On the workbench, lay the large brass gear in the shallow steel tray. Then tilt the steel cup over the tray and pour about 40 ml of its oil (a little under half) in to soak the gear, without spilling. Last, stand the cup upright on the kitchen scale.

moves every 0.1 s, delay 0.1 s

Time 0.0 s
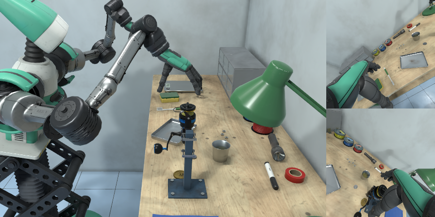C525 R511586473500600500600500500096t515488623i521606624m504606625r487607622l472604602e446584413 L473583572500600500400500500096t515512623i521394624m504394625r487393622l472396602e423595626

hold
Lm500502500
Li498500500m500519499r500511501l500502501
Li496500500m500544485r500542494l502524507
Li495500500m501554462r502563467l506554496
Lm502540457r503549448l507560468
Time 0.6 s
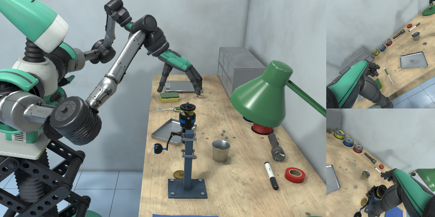C525 R511586473500600500600500500096t515488623i521606624m504606625r487607622l472604602e446584413 L473583572500600500400500500079t515512623i517394624m504440608r488439612l474425609e423595626

Li498500500m502516470l505537455
Lm501504488r501503481l501510466
Lm500501494l500500486
Li500501500m500500496r500500495l500499494
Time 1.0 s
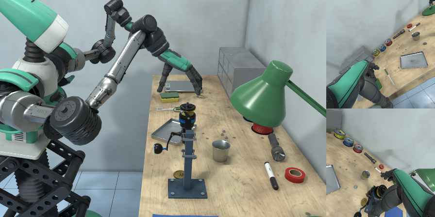C525 R511586473500600500600500500096t515488623i521606624m504606625r487607622l472604602e446584413 L473583572500600500400500500071t515512623i515395624m506456578r490460571l479462564e423595626

L501504497499500500500t500494502i500506502m500500497e497500502
L504510492497500500500t500489501i500511501e492499505
L508519485495501500500t500489501i500515498e488498507
L512527477492501500500t500490499i500511495e489501506
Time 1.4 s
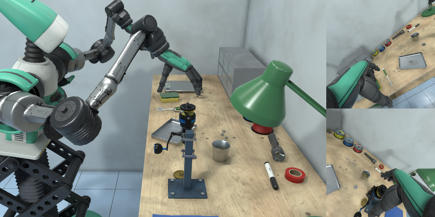C525 R511586473500600500600500500096t515488623i521606624m504606625r487607622l472604602e446584413 L475587568500600496400500500054t515502625i515408625m506457575r490460566l479461560e420594627

L514533471490501500500t500491495i500508491
L515535468489501500500t500489488i500505492
L516535465490501500500t500496493i500504492
L516535461490501500500t500497493i500502495
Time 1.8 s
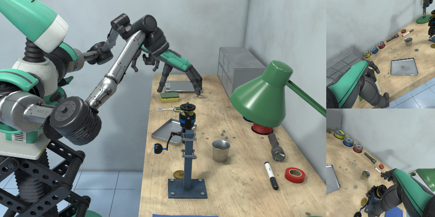C525 R511586473500600500600500500096t515488623i521606624m504606625r487607622l472604602e446584413 L481602555499598483400499502037t516490615i516417614m506457575r490460566l479461560e421600626

L516533459490501500500t500497498i500503499
L517532459491501499500t500490497i500508499m500500497r500499498l500499498
L518531459492500499500t499499498i499500500m500500499r500499500l501500500
L519530459492500500500
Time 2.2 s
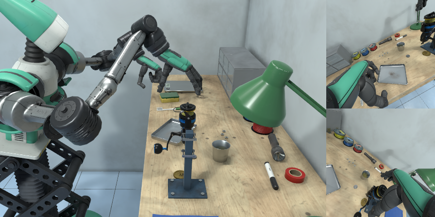C525 R511586473500600500600500500096t515488623i521606624m504606625r487607622l472604602e446584413 L488615537499596470400500504029t515484612i515423612m506457573r490460565l479461559e428608620

L519529458492501500500t500504499i500496500m500500501r500500501l500500501
L519529456493501500500m500500501
L518528454494500499500e519518472
L519526452494500499500e519516469
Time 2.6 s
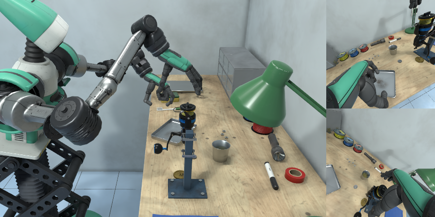C525 R511586473500600500600500500096t515488623i521606624m504606625r487607622l472604602e446584413 L496627519497592461400499505035t515488611i515419612m506457574r490460566l479461560e436617609

L520525452494500499500e517516467
L520526453494500500500
L519527454494500500500
L518526454494500500500
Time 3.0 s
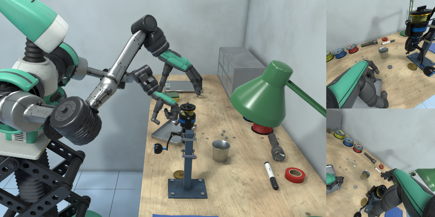C525 R511586473500600500600500500096t515488623i521606624m504606625r487607622l472604602e446584413 L504636501497589455400499506035t515488611i515419612m506457574r490460566l479461560e442621598

L517526454494500499500
L516527455493500499500
L513526458493500500500
L509523462494500500500e503508471
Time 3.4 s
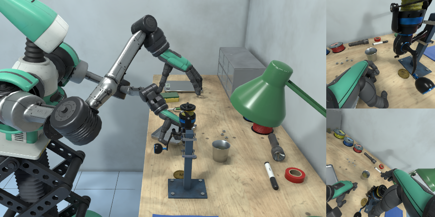C525 R511586473500600500600500500096t515488623i521606624m504606625r487607622l472604602e446584413 L510647482496585447400499507035t515488611i515419612m506457574r490460566l479461560e445628583

L505518470496500499500
L503514480497500499500
L501509489
hold
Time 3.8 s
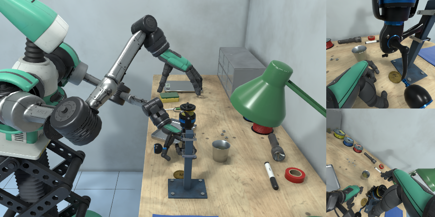C525 R511586472500600500600500500096t515488623i521606624m504606625r487607622l472604602e446584413 L513655471496582443400500507035t515488611i515419612m506457574r490460566l479461560e446631572

L500500499
hold
hold
L501500496499499500500
L504502489498497500500
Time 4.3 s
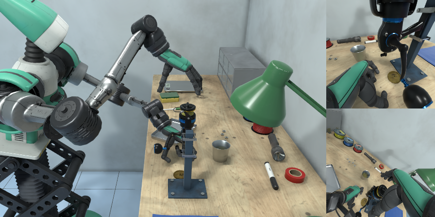C525 R511586473500600500600500500096t515488623i521606624m504606625r487607622l472604602e446584413 L513655470496582442400500507035t515488611i515419612m506457574r490460566l479461560e446631572

L504504485498497500500
L501504484
L499503484
L499502483
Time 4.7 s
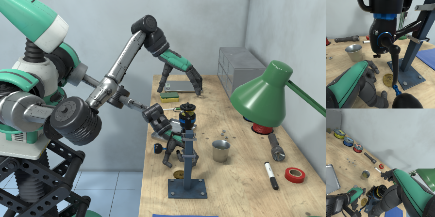C525 R511586472500600500600500500096t515488623i521606624m504606625r487607622l472604602e446584413 L514657463498580441400500504035t515488611i515419612m506457574r490460566l479461560e446632565

L499502484
L499501487
L500500492
L500500495
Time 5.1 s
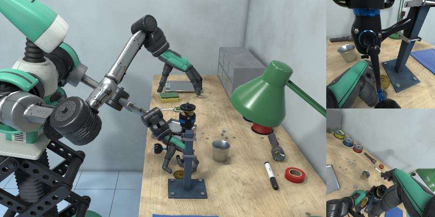C525 R511586472500600500600500500096t515488623i521606624m504606625r487607622l472604602e446584413 L514657458498580441400500504035t515488611i515419612m506457574r490460566l479461560e446631560

L500501498
Lt500499499i500500499
L499501499t501495495i501504495
L499502498
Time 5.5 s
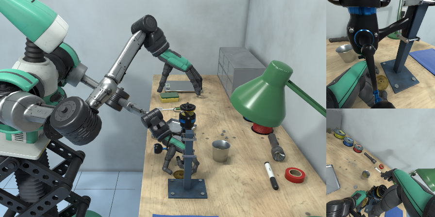C525 R511586473500600500600500500096t515488623i521606624m504606625r487607622l472604602e446584413 L514658457498580441400500504034t515487611i515419611m506457574r490460566l479461560e446631560

L500503498i500504497
L500503499t500495499i500504500
L500502499t500495500i500505500
Li501505500
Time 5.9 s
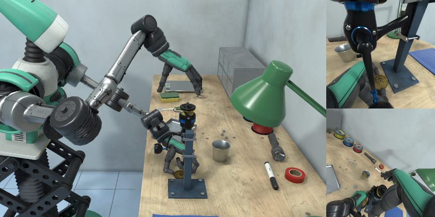C525 R511586473500600500600500500096t515488623i521606624m504606625r487607622l472604602e446584413 L514659457498580441400500504025t516481607i516425608m506457574r490460566l479461560e446631559

Lt500500499i500501500
Lt500497499i500504499m500500498r500500498l500500498
Lm500500497r500500497
R500499500 Lm500500497l501500497
L500500500t500496499m500500497r500500497
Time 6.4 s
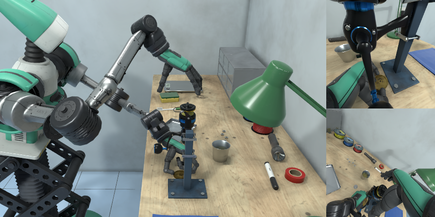C525 R511586473500600500600500500096t515488623i521606624m504606625r487607622l472604602e446584413 L514659457498580441400500504025t516481607i516426608m506457571r490460563l479461557e446631559

L500499501m500500497r500500497l501499498
L500498504i501504499m500500497r500500497l500500498
L500498508
L500498513m500500497r500500497l500500498e501499513
L500498516
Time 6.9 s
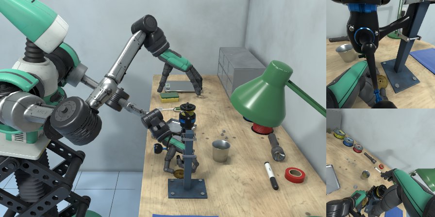C525 R511586472500600500600500500096t515488623i521606624m504606625r487607622l472604602e447584413 L514658459498580441400500504025t516481607i517426608m506456568r491460560l479460555e446632562

L501496518
L501494520m500499498r499499499l500499499
L501491519
L500489517
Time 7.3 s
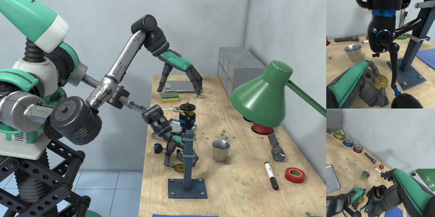C525 R511586473500600500600500500096t515488623i521606624m504606625r487607622l472604602e447584413 L514656466498580440400500504025t516481607i517426608m506456565r490459558l479459553e446632569

L500491512r500498499
L500495506
hold
hold
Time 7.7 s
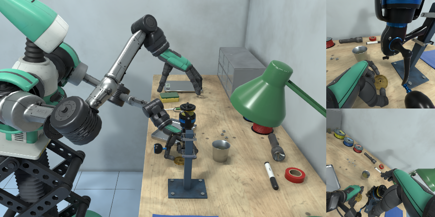C525 R511586473500600500600500500096t515488623i521606624m504606625r487607622l472604602e447584413 L514654471498580440400500504025t516481607i517426608m506455564r490457557l478459553e445631572

L500499500
L499493504
L499487511500499500500
L498485525500498500500
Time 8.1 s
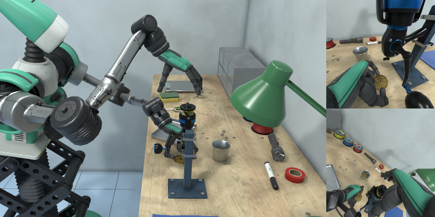C525 R511586473500600500600500500096t515488623i521606624m504606625r487607622l472604602e447584413 L514651473498580441400500503025t516481607i517426608m506455564r490457557l478459552e446631573

L496488537500497501500e495497531
L495492545500497501500e490498538
L494495548500497500500e486499540
L493498549500497500500e482499540
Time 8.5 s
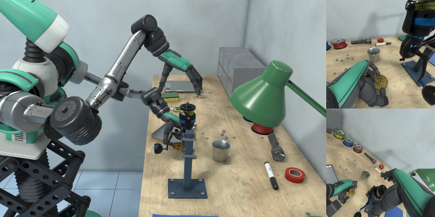C525 R511586473500600500600500500096t515488623i521606624m504606625r487607622l472604602e446584413 L512647490501580440400500499025t516481607i517426608m506455564r490457557l478459552e442630588

L495498550500496500500e481497539
L495498551500496501500
L495499551500496501500
L496504546500497500500
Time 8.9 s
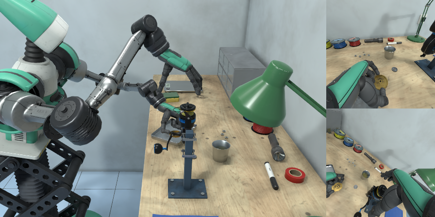C525 R511586473500600500600500500096t515488623i521606624m504606625r487607622l472604602e446584413 L510647511504580440400500493025t516481607i517426608m506455564r490457557l478459552e433629604

L498509539501497500500
L499512528
L500512516500499500500
L500508507
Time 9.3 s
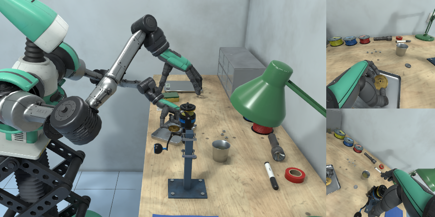C525 R511586473500600500600500500096t515488623i521606624m504606625r487607622l472604602e446584413 L510651523506580441401500490025t516481607i517426608m506455564r490457557l478459552e425628612

hold
hold
L499500500
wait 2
L502505502500499500500
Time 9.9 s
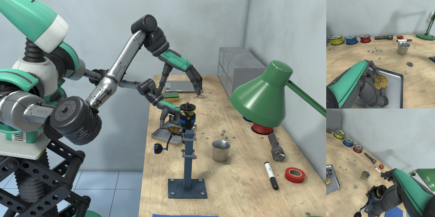C525 R511586473500600500600500500096t515488623i521606624m504606625r487607622l472604602e446584413 L510652524506580441401500489025t516481607i517426608m506455564r490457557l478459552e425628612

L503510504
L502512504500499500500
L501510503500499500500
L501508502
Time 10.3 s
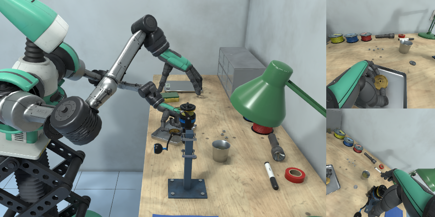C525 R511586473500600500600500500096t515488623i521606624m504606625r487607622l472604602e446584413 L511656525507580441401500488025t516481607i517426608m506455564r490457557l478459552e424629612

L501506501t501497500i500503499
Lt500499500i500501500
L500501501t500501500i500499500
L499499502t499501500i500498500
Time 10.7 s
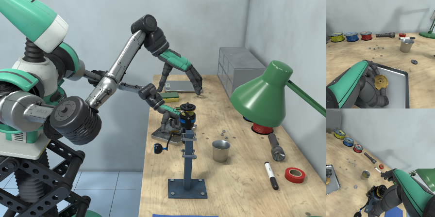C525 R511586473500600500600500500096t515488623i521606624m504606625r487607622l472604602e446584413 L511658525507580441401500488025t517481607i517426608m506455564r490457557l478459552e424630612

L500497503t499502500i500497500
L500494502t499503501i499497500
L500493502t499507507i498493506m500501504r500500502l500501502e502494503
Li498494507m500500506l501502503
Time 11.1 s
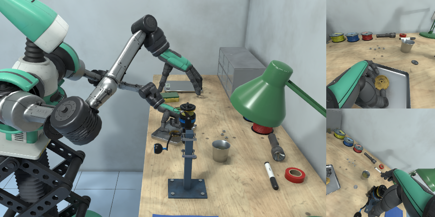C525 R511586473500600500600500500096t515488623i521606624m504606625r487607622l472604602e446584413 L511656526507580441401500488030t515484608i516422608m506455564r490457557l478459553e423629612

Lt500504504m500500506r500503504l501502503
Lt500502502i500499502m500500505r500501504l501502503
Lt500501501m500501504r500500502l500500502
L499498500r500500502l500500502
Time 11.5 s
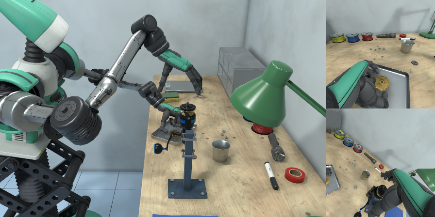C525 R511586473500600500600500500096t515488623i521606624m504606625r487607622l472604602e446584413 L511656527507580441401500488038t515490614i515416615m506456572r490459562l479462557e424628613

L499490500r500500502
L500479499499500500500l500500502
L506470496497500500500r500500502
L514467493496499499500
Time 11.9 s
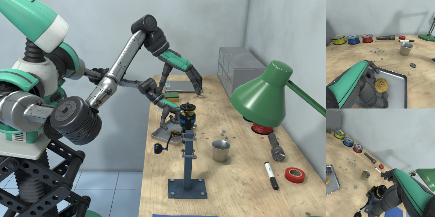C525 R511586473500600500600500500096t515488623i521606624m504606625r487607622l472604602e447584413 L512648526507579439401500488038t515490614i515416615m506457574r490459564l479462559e425626613

L526471486495499499500
L535479479493499499500t500502503i500497504r500501501
L540488474492498499500t500505508i500493510
L541494472492497499500t499512509i500487509
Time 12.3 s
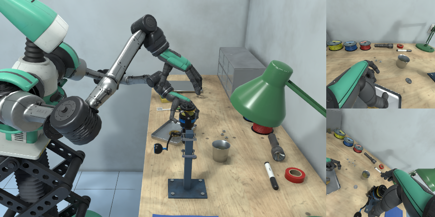C525 R511586473500600500600500500096t515488623i521606624m504606625r487607622l472604602e446584413 L523639519509574434401500487041t515491616i515414618m506457574r490460566l479461559e432626606

L542497470491497498500t498515506i501486504m500500501e524500464
L541498470490497498500t501514501i501488499
L536499472490497498500t501509499
L529500474491497498500t501505499
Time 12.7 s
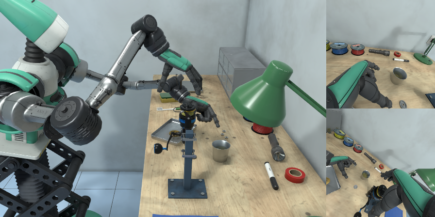C525 R511586473500600500600500500096t515488623i521606624m504606625r487607622l472604602e447584413 L540637507512565425401499484066t515508624i515396624m506457574r490460566l479461559e443626591

L520500480493497498500
L512499487496498498500
L505500494498498498500
L501500498499499499500
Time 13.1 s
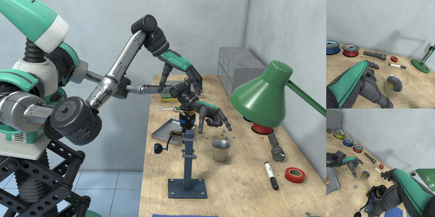C525 R511586473500600500600500500096t515488623i521606624m504606625r487607622l472604602e447584413 L548637499516558420402500481071t515512623i515395624m506457575r490460566l479461559e447626580

hold
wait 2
Lm500500503r500500501
Li502499500m499496519r500503509l500500502
Li504499501m498476541r498490538l501500524
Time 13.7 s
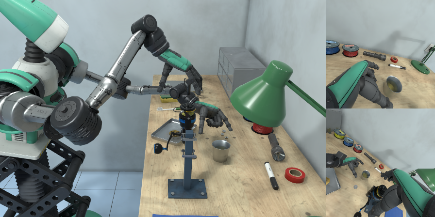C525 R511586473500600500600500500096t515488623i521606624m504606625r487607622l472604602e447584413 L548637499516557420402500481071t515512623i516395624m506457577r490460567l479461559e447626580

Li505500501m498453543r497463553l498479546
Lm499443528r497436541l492443541
Lm500463509l492440518
Lm500481501r501473501l495459496
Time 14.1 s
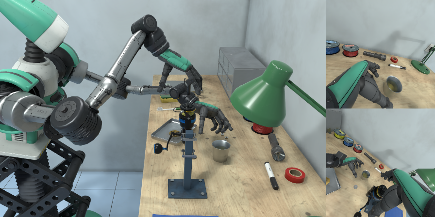C525 R511586473500600500600500500096t515488623i521606624m504606625r487607622l472604602e447584413 L548637499516557420402500481096t515512623i521394624m504404626r487413624l474423610e447626580

Lm500494499r500488498l500485494
L500500499r500493499l501493496
L500504494
L500509487
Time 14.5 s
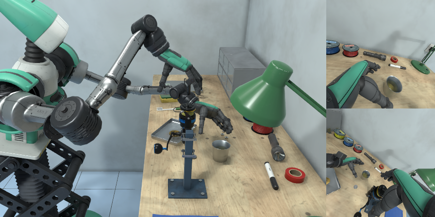C525 R511586473500600500600500500096t515488623i521606624m504606625r487607622l472604602e447584413 L548637499516557420402500480096t515512623i521395624m504394625r487394622l472397603e447626579

L502515477
L503518470t500498500i500502500m500503500r500502500l500502501
L504518471t500496501i500504501m500506500r500505500l500504502
L504514477t500493501i500507501l500504502
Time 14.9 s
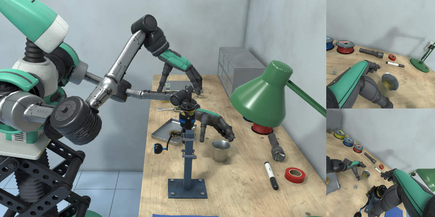C525 R511586473500600500600500500096t515488623i521606624m504606625r487607622l472604602e447584413 L549644489516557420402500481096t515510623i521396625m504396625r487394622l473399604e448627570

L503510485m500505501r500504500l499501501
L502507490t500493502m500501501r500505500
L501504495t500499500m500502500r500501500
Lt500496500i500501500r500502500
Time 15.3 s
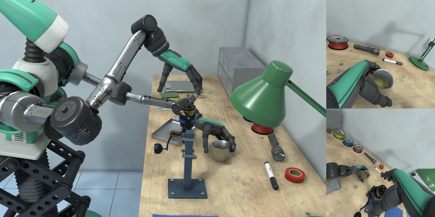C525 R511586473500600500600500500096t515488623i521606624m504606625r487607622l472604602e447584413 L551648483516557420402500481086t515503625i521403626m504401626r487401622l472402606e449627565

L499500500t500490501i500505501m500503500
Lt500502500i500499500m500501500
Lt500502499i500500499m500502500r500501500
Lt500498499i500505499m500507500r500506500l500505502
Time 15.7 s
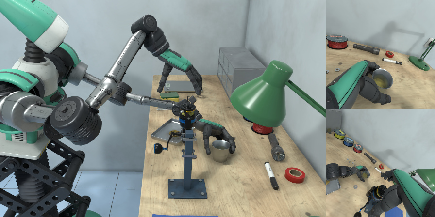C525 R511586473500600500600500500096t515488623i521606624m504606625r487607622l472604602e447584413 L550648483516557420402500480078t515498626i521405626m504403626r487402622l472402606e449627565

Lt500492499i500511500m500512500r500511500l501508503
Lt500490500i500511500m500512500r500511500l501508503
Lt500497500i500503500m500501500r500507500l500507502
Lt500491500i500505500m500501500r500506500l500507501
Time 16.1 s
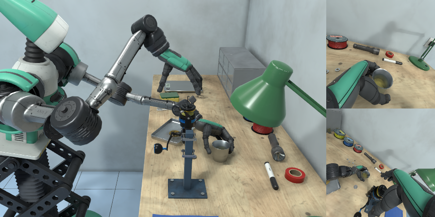C525 R511586473500600500600500500096t515488623i521606624m504606625r487607622l472604602e447584413 L550648483516557420402500480062t515492625i521415625m504415626r488413622l473410609e449627565

Lt500485499i500508500m500503499r500503500l500503500
Lt501484498i500509499m500505499
Lt501486498i500511499m500506499r500505500l500504500
Lt501487498i500512499m500507499r500507500l500507500
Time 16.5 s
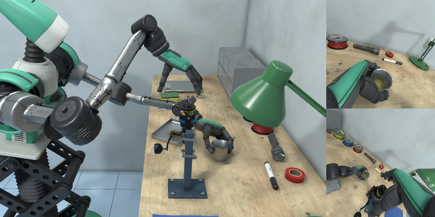C525 R511586473500600500600500500096t515488623i521606624m504606625r487607622l472604602e447584413 L550648483516557420402500480052t515484624i521418625m504416625r488417622l473415609e449627565

Lr500507500l500507500
Lt501486498m500506500r500502499
Lt501485498m500504500r500502499
hold
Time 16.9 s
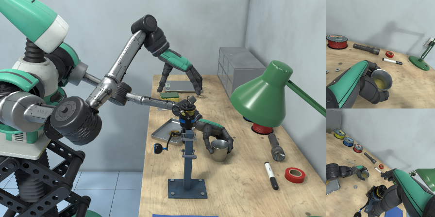C525 R511586473500600500600500500096t515488623i521606624m504606625r487607622l472604602e447584413 L550648483516557420402500480051t515486624i521420625m504419625r487421622l473422609e449627565

hold
hold
hold
Lt501484498i500509499r500501500
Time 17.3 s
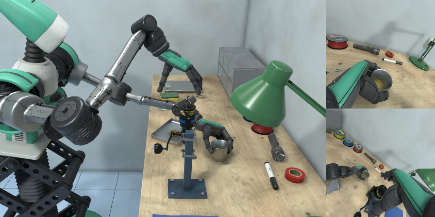C525 R511586473500600500600500500096t515488623i521606624m504606625r487607622l472604602e447584413 L550648483516557420402500480051t515486624i521420625m504419625r487421621l473423609e449627565

L500498500
hold
hold
hold
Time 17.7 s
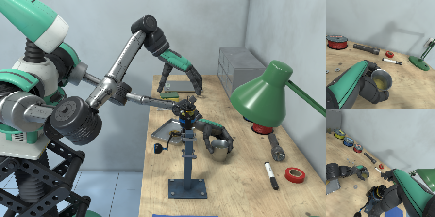C525 R511586473500600500600500500096t515488623i521606624m504606625r487607622l472604602e447584413 L551648482516557420402500480051t515486624i521420625m504418625r487421622l473423609e449627565

L499498500
L499495501
L499491502
L499488502
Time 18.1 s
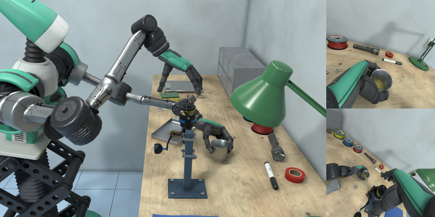C525 R511586473500600500600500500096t515488623i521606624m504606625r487607622l472604602e447584413 L550648483516557420402500480051t515486624i521420625m504418625r487421622l473423609e449627565

L499488502e502494505
L499489502
L499492501
hold
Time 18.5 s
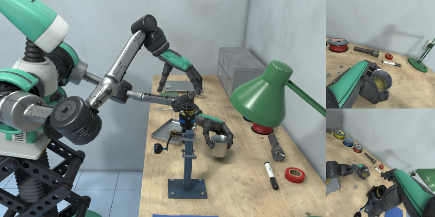C525 R511586473500600500600500500096t515488623i521606624m504606625r487607622l472604602e446584413 L550643483516557420402500480051t515486624i521420625m504418625r487421622l473423609e449625567

hold
hold
L500492501500501500500
L498485504500502500500
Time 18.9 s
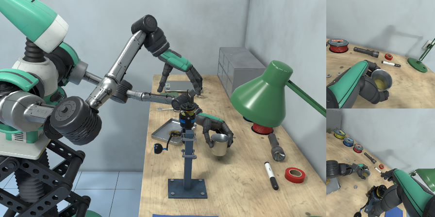C525 R511586473500600500600500500096t515488623i521606624m504606625r487607622l472604602e446584413 L550642483516557420402500481051t515486624i521420625m504418625r487421622l473423609e450625567

L491483513500504500500
L483488524500505500500
L477494535500505500500
L473498541500505500500
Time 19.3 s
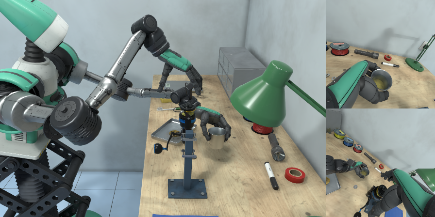C525 R511586472500600500600500500096t515488623i521606624m504606625r487607622l472604602e446584413 L545637490512557419401500486051t515486624i521420625m504418625r487421622l473423609e447626578

L470500543500505500500e478508549
L468500543500504500500e475505549
L468502542500503500500e473503546
L469503542500503501500
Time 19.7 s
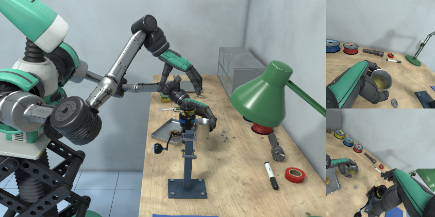C525 R511586473500600500600500500096t515488623i521606624m504606625r487607622l472604602e446584413 L535637506508558419400501490051t515486624i521420625m504418625r487421622l473423609e440629593

L469502543501503501500
L469501544503503501500
L469500543507503501500
L470500541511503501500
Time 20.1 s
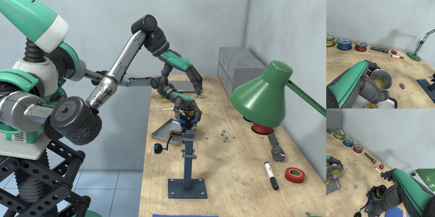C525 R511586473500600500600500500096t515488623i521606624m504606625r487607622l472604602e447584413 L520638526505560420400500494051t515486624i521420625m504418625r487421622l473423609e424626614

L476499532515503501500
L484500522517502501500
L491499513516501501500
L495500508514501501500
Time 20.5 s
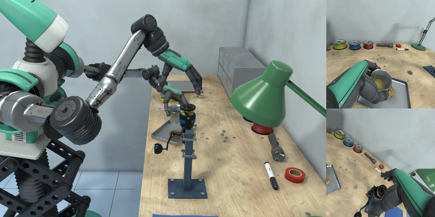C525 R511586473500600500600500500096t515488623i521606624m504606625r487607622l472604602e446584413 L511638538503576435400500496051t515485624i521420625m504418625r487421622l473423609e420620621

L497500504510501501500
L498500502507500500500
hold
hold
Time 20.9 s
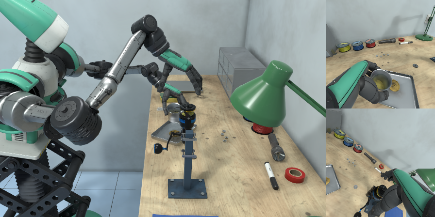C525 R511586473500600500600500500096t515488623i521606624m504606625r487607622l472604602e447584413 L510639540502584445400500497051t515485624i521420625m504418625r487421622l473423609e421619620

Li500510499m500506499r500502500l500501500
hold
hold
hold
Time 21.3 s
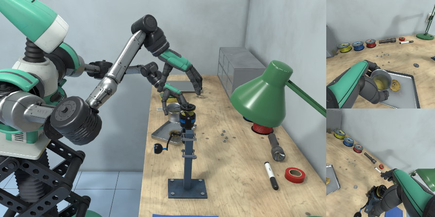C525 R511586473500600500600500500096t515488623i521606624m504606625r487607622l472604602e447584413 L510639540502584445400500497048t516484624i522422625m504419625r487421622l472423609e421619620

Lt500485498m500507499r501503500l500501500
hold
hold
hold
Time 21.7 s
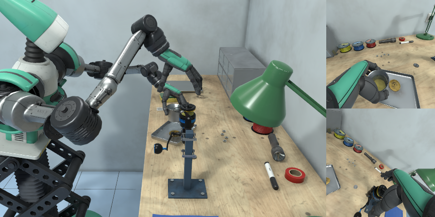C525 R511586473500600500600500500096t515488623i521606624m504606625r487607622l472604602e447584413 L510639540502584445400500497048t516484624i522423625m504419625r487421622l472424609e421619620

hold
hold
hold
L500501489504500500500
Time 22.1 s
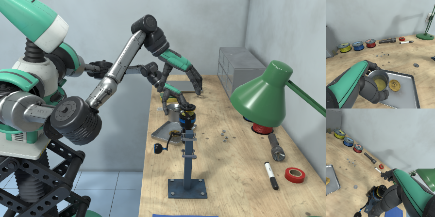C525 R511586473500600500600500500096t515488623i521606624m504606625r487607622l472604602e447584413 L510639540502584445400500497048t516484624i522423625m504419625r487421622l472424609e421619620

L500503479508500500500
L500501482512500500500
L500498493514500501500
L499496500516500501500
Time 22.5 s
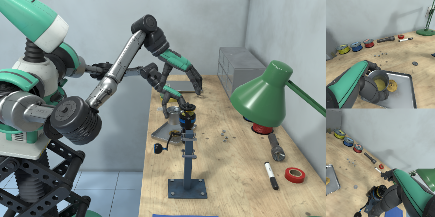C525 R511586472500600500600500500096t515488623i521606624m504606625r487607622l472604602e447584413 L510640535502590456400500497048t516484624i522423625m504419625r487421622l472424609e429619615

L499497501518500501500
L499497500519500500500e519489487
L500498498518500500500e518489487
L500498498517500500500
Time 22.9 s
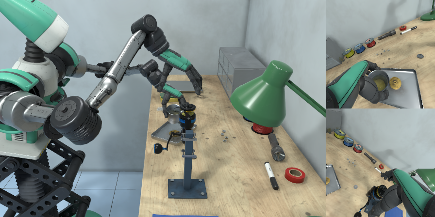C525 R511586473500600500600500500096t515488623i521606624m504606625r487607622l472604602e447584413 L510639536501598480400500496048t516484624i522423625m504419625r487421622l472424609e436615610

L500499499515500501500
L500499500512500501500
L500499500509500500500
L500499500505500500500
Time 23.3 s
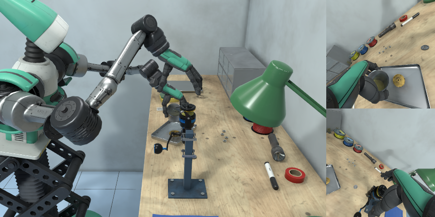C525 R511586473500600500600500500096t515488623i521606624m504606625r487607622l472604602e447584413 L510639536500600500400500496048t516484624i522423625m504419625r487421622l472424609e441613605

hold
hold
hold
hold
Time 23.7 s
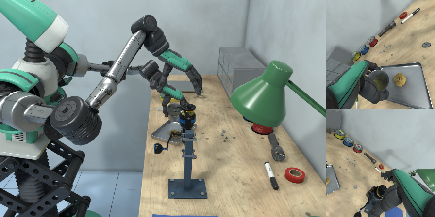C525 R511586473500600500600500500096t515488623i521606624m504606625r487607622l472604602e447584413 L510639536500600503400500496048t516484624i522423625m504419625r487421622l472424609e441613604

hold
L499501499
hold
hold
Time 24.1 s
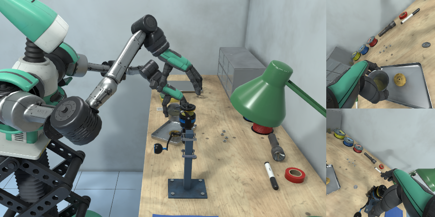C525 R511586473500600500600500500096t515488623i521606624m504606625r487607622l472604602e447584413 L510640536500600503400500496048t516484624i522423625m504419625r487421622l472424609e441613604

hold
hold
hold
hold
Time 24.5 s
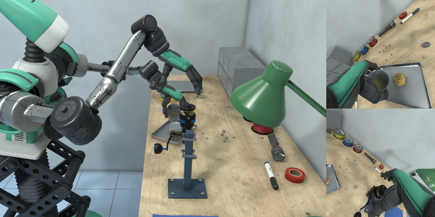C525 R511586473500600500600500500096t515488623i521606624m504606625r487607622l472604602e447584413 L510640536500600503400500496048t516484624i522423625m504419625r487421622l472424609e441613604

hold
hold
L500500501502500500500
L500502502505500500500
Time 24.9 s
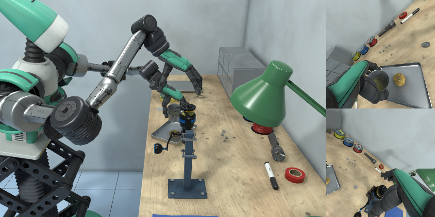C525 R511586473500600500600500500096t515488623i521606624m504606625r487607622l472604602e447584413 L510640536500600503400500496048t516484624i522423625m504419625r487421622l472424609e441613604

L500502501507501500500
L500501499508501500500
L500500499507500500500
L500499499506499500500t500484497i499508499l500501500
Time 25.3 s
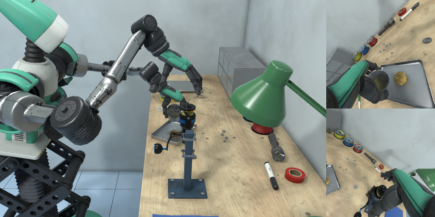C525 R511586473500600500600500500096t515488623i521606624m504606625r487607622l472604602e447584413 L510641537500599513400500497048t516484624i522423625m504419625r487421622l472424609e444612601

L500499500506500500500
L499500500506500500500
L499501500506500500500
L499500499505500500500
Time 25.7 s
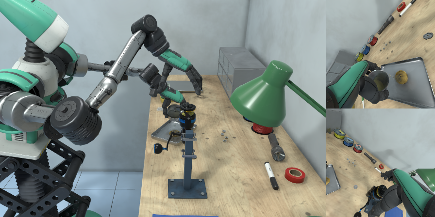C525 R511586473500600500600500500096t515488623i521606624m504606625r487607622l472604602e447584413 L510641537499598520400500497047t516484624i521423625m504419625r487421622l472425609e445612600

L500500499505500500500
L501500499505500500500
L501501499506500500500
L500500499506500500500
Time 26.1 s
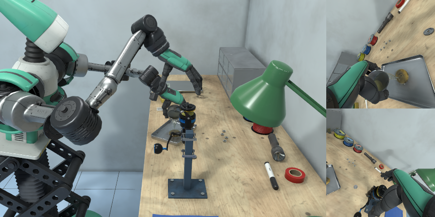C525 R511586473500600500600500500096t515488623i521606624m504606625r487607622l472604602e447584413 L511641537499596527400500497047t516484624i521423625m503419625r487421622l472425609e447611597

L499500498505500500500
L499500498505500500500
L499501499506500500500
L500501499506500500500
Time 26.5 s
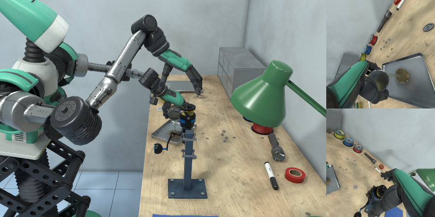C525 R511586473500600500600500500096t515488623i521606624m504606625r487607622l472604602e447584413 L510641537499593536400500497047t516484624i521423625m503419625r487421622l472425609e449610594

L500501499505500501500
L500501499505500501500
hold
hold
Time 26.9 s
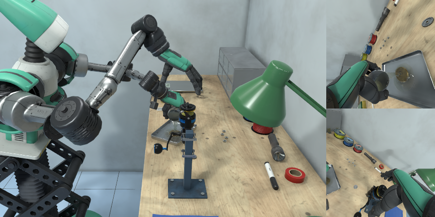C525 R511586473500600500600500500096t515488623i521606624m504606625r487607622l472604602e447584413 L511642537498591542400500497047t516484624i521423625m503419625r487421622l472425609e450610592

L499499501
hold
hold
hold
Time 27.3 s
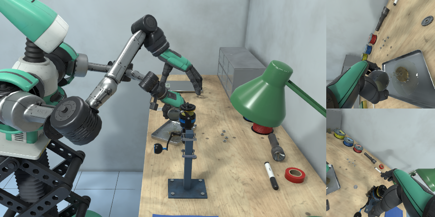C525 R511586473500600500600500500096t515488623i521606624m504606625r487607622l472604602e447584413 L510642537498590543400500497047t516484624i521423625m503419625r487421622l472425609e450609592

L500499500496500500500
L500498501492500499500
L500496502487500499500e492501516
L499496503484500500500
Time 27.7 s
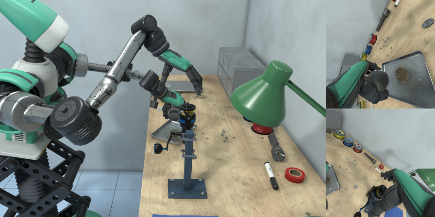C525 R511586473500600500600500500096t515488623i521606624m504606625r487607622l472604602e447584413 L511642537499593536400500497047t516484624i521423625m503419625r487421622l472425609e448610595

L500496503482500500500
L500497503481500499500
L500497503481500499500
L499498502482500499500
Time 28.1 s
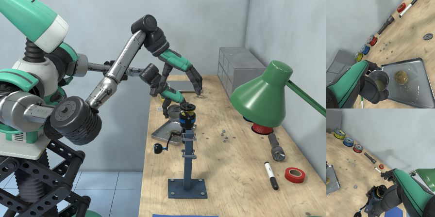C525 R511586473500600500600500500096t515488623i521606624m504606625r487607622l472604602e447584413 L511641537500599514400500497047t516484624i521423625m503419625r487421622l472425609e444612601

L499499501485500500500
L499499500489500500500
L500499500494500500500
hold
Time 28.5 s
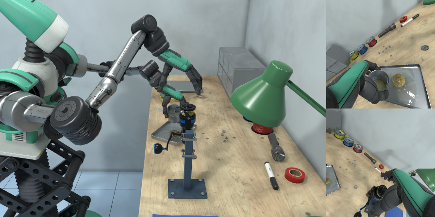C525 R511586473500600500600500500096t515488623i521606624m504606625r487607622l472604602e447584413 L510640536500600491400500497047t516484624i521423625m503419625r487421622l472425609e438615608

hold
hold
hold
hold
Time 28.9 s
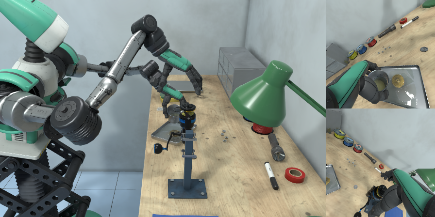C525 R511586473500600500600500500096t515488623i521606624m504606625r487607622l472604602e447584413 L510641536500600490400500497047t516484624i521423625m503419625r487421622l472425609e438615608

L499499500
hold
hold
hold
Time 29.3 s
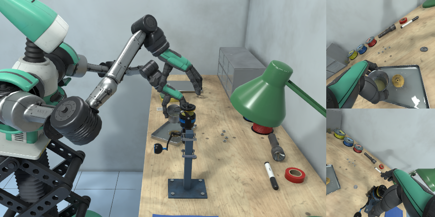C525 R511586473500600500600500500096t515488623i521606624m504606625r487607622l472604602e447584413 L510640536500600490400500497047t516484624i521423625m503419625r487421622l472425609e437615608

hold
hold
hold
L500498501497499499500
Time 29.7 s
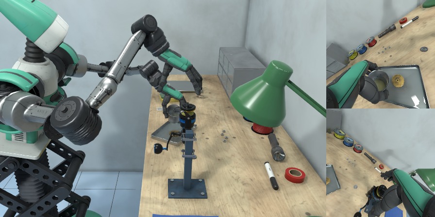C525 R511586473500600500600500500096t515488623i521606624m504606625r487607622l472604602e447584413 L510640536500600490400500497047t516484624i521423625m503419625r487421622l472425609e437615608

L500497501494499499500
L500497503491498499500
L500496505488498499500
L503496511485497499500
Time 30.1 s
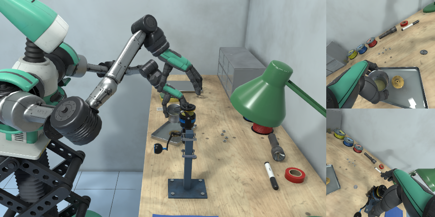C525 R511586473500600500600500500096t515488623i521606624m504606625r487607622l472604602e447584413 L511640537502598481400501495047t516484624i521423625m503419625r487421622l472425609e434617611

L505496518483496499500e478500520
L509494531482494499500e473496524
L511493543484493498500
L513495551488492498500
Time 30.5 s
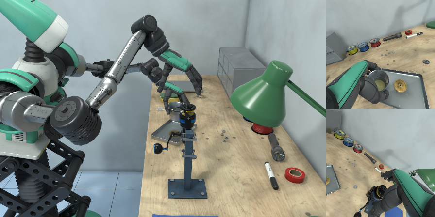C525 R511586473500600500600500500096t515488623i521606624m504606625r487607622l472604602e446584413 L514637546506591458401501488047t516484624i521423625m503419625r487421622l472425609e423616620

L513498553491492499500
L515498553494493499500
L516498552497493499500
L516498551499493499500
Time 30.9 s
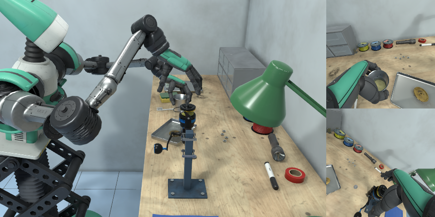C525 R511586473500600500600500500096t515488623i521606624m504606625r487607622l472604602e446584413 L520636567512585448403501477047t516484624i521423625m503419625r487421622l472425609e415612626

L515499551500493500500
L513499552500494500500
L512497553500494500500e496492505
L510498553500493500500e497492504
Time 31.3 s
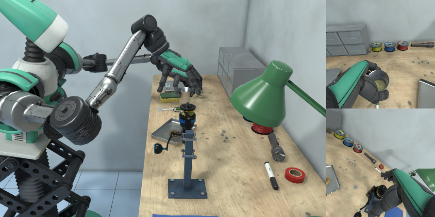C525 R511586473500600500600500500096t515488623i521606624m504606625r487607622l472604602e447584413 L526636589517584449405500469047t516484624i521423625m503419625r487421622l472425609e413610628

L509499553501492500500
L509499552501492500500
L510501552500492500500
L509501553500492500500
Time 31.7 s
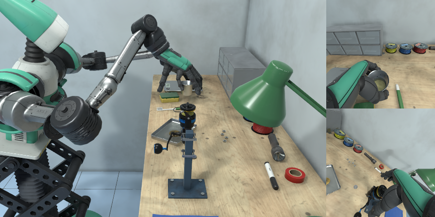C525 R511586473500600500600500500096t515488623i521606624m504606625r487607622l472604602e446584413 L530635611522585451409500459047t516484624i521423625m503419625r487421622l472425609e413609628

L507500553500491500500
L502499554501490499500
L499500554501489499500
L497500555501488500500
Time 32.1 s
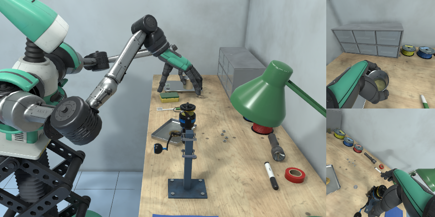C525 R511586473500600500600500500096t515488623i521606624m504606625r487607622l472604602e447584413 L533636634529584454415500447047t516484624i521423625m503419625r487421622l472425609e415608627

L496500552500488500500
L495503546500489500500
L496505540501489500500
L497509530501490500500
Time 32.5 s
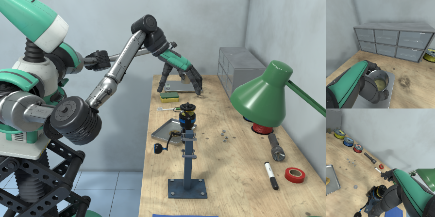C525 R511586473500600500600500500096t515488623i521606624m504606625r487607622l472604602e446584413 L531637655535584459425500434047t516484624i521423625m503419625r487421622l472425609e418607626

L498511520501492500500
L499512511501495500500e500500500
L500511506500496500500
L500509503
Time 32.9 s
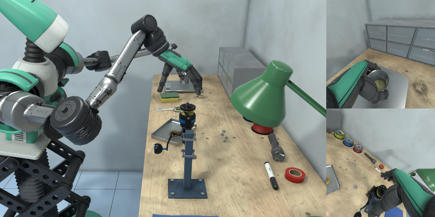C525 R511586473500600500600500500096t515488623i521606624m504606625r487607622l472604602e446584413 L531641662539585463431500428047t516484624i521423625m503419625r487421622l472425609e419608626

L499507501500498500500
L499503500
hold
hold
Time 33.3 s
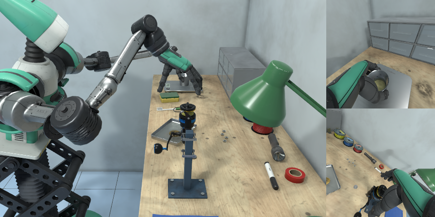C525 R511586473500600500600500500096t515488623i521606624m504606625r487607622l472604602e446584413 L531644663540584465433500425047t516484624i521423625m503419625r487421622l472425609e418608626

Lt500492500i500504500m500503500r500501500
L500500500t499500500i500501500m500501500r500501500
Lt500501500i500499500m500499500r500499500l500499500
Lt500501500i500498500m500498500r500498500l500498500
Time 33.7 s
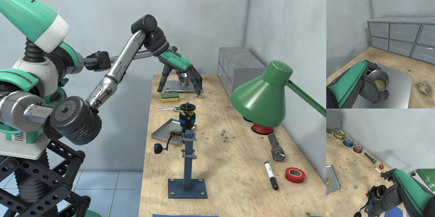C525 R511586473500600500600500500096t515488623i521606624m504606625r487607622l472604602e446584413 L531644663540584465433501425049t515486624i521423625m503419626r487421622l472425609e418608626

Lt500501500i500497500m500497500r500497500l500497500
Lt500502500i500497500m500497500r500497500l500496500
Lt500508500i500491500m500492500r500492500l500488500
Lt500513500i500486500m500488500r500487500l500483498
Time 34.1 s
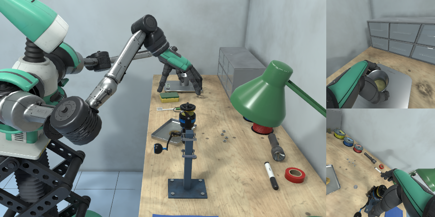C525 R511586473500600500600500500096t515488623i521606624m504606625r487607622l472604602e446584413 L531644663540584465433500425055t515488624i521420625m503415625r487418622l472421609e418608626

Lt500515500i500485500m501487500r500486500l500484496
Lm501493500
hold
hold
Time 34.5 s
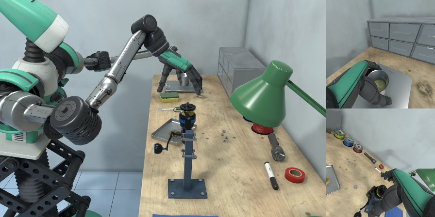C525 R511586473500600500600500500096t515488623i521606624m504606625r487607622l472604602e446584413 L531644663540584465433500425085t515504624i521403625m504402626r487403622l472402606e418608626

L499496501t500505500i500494500m500495500r500494499l500496498
L497491503t500508499i500492499m500491500r500492500l500493496
L493483506i500494499r500492500
L490476509l500497498
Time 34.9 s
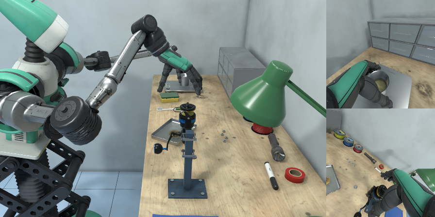C525 R511586473500600500600500500096t515488623i521606624m504606625r487607622l472604602e446584413 L530642664540585465433500425096t515510624i521396625m504395626r487395622l472398603e417607627

L487468511i500498499
L486462512
L488461512
L491463511
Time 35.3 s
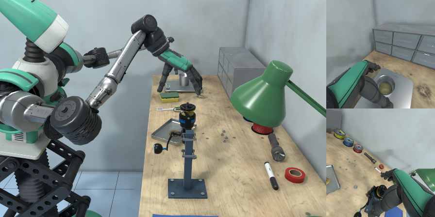C525 R511586473500600500600500500096t515488623i521606624m504606625r487607622l472604602e446584413 L526631668540584465434501425096t516512623i521397625m504393626r487393622l473399604e415604629

L494468508
L496476505
L497486502
L499494500
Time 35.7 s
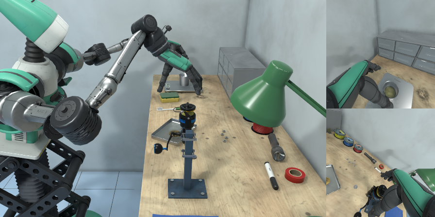C525 R511586473500600500600500500096t515488623i521606624m504606625r487607622l472604602e446584413 L522617672540584465433500425096t516512623i521399626m504393626r487393622l473399604e416599629

hold
hold
hold
hold
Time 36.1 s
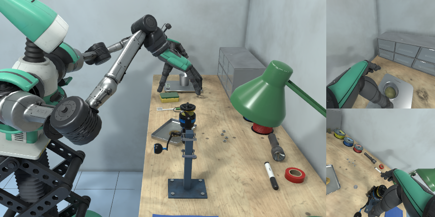C525 R511586473500600500600500500096t515488623i521606624m504606625r487607622l472604602e446584413 L522616672540584465433500425096t516512623i521399626m504393626r487393622l473399604e416599629

hold
hold
hold
hold
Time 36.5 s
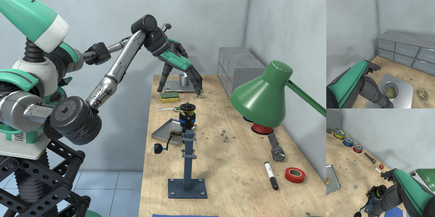C525 R511586473500600500600500500096t515488623i521606624m504606625r487607622l472604602e446584413 L522616672540584465433500425096t516512623i521399626m504393626r487393622l473399604e416599629

hold
hold
hold
hold
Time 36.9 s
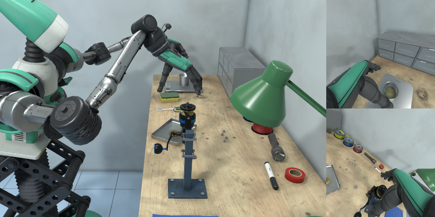C525 R511586473500600500600500500096t515488623i521606624m504606625r487607622l472604602e446584413 L522616672540584465433500425096t516512623i521399626m504393626r487393622l473399604e416599629

hold
hold
hold
hold
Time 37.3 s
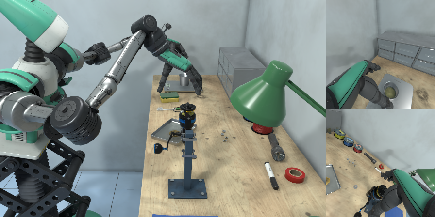C525 R511586473500600500600500500096t515488623i521606624m504606625r487607622l472604602e446584413 L522616672540584465433500425096t516512623i521399626m504393626r487393622l473399604e416599629

done
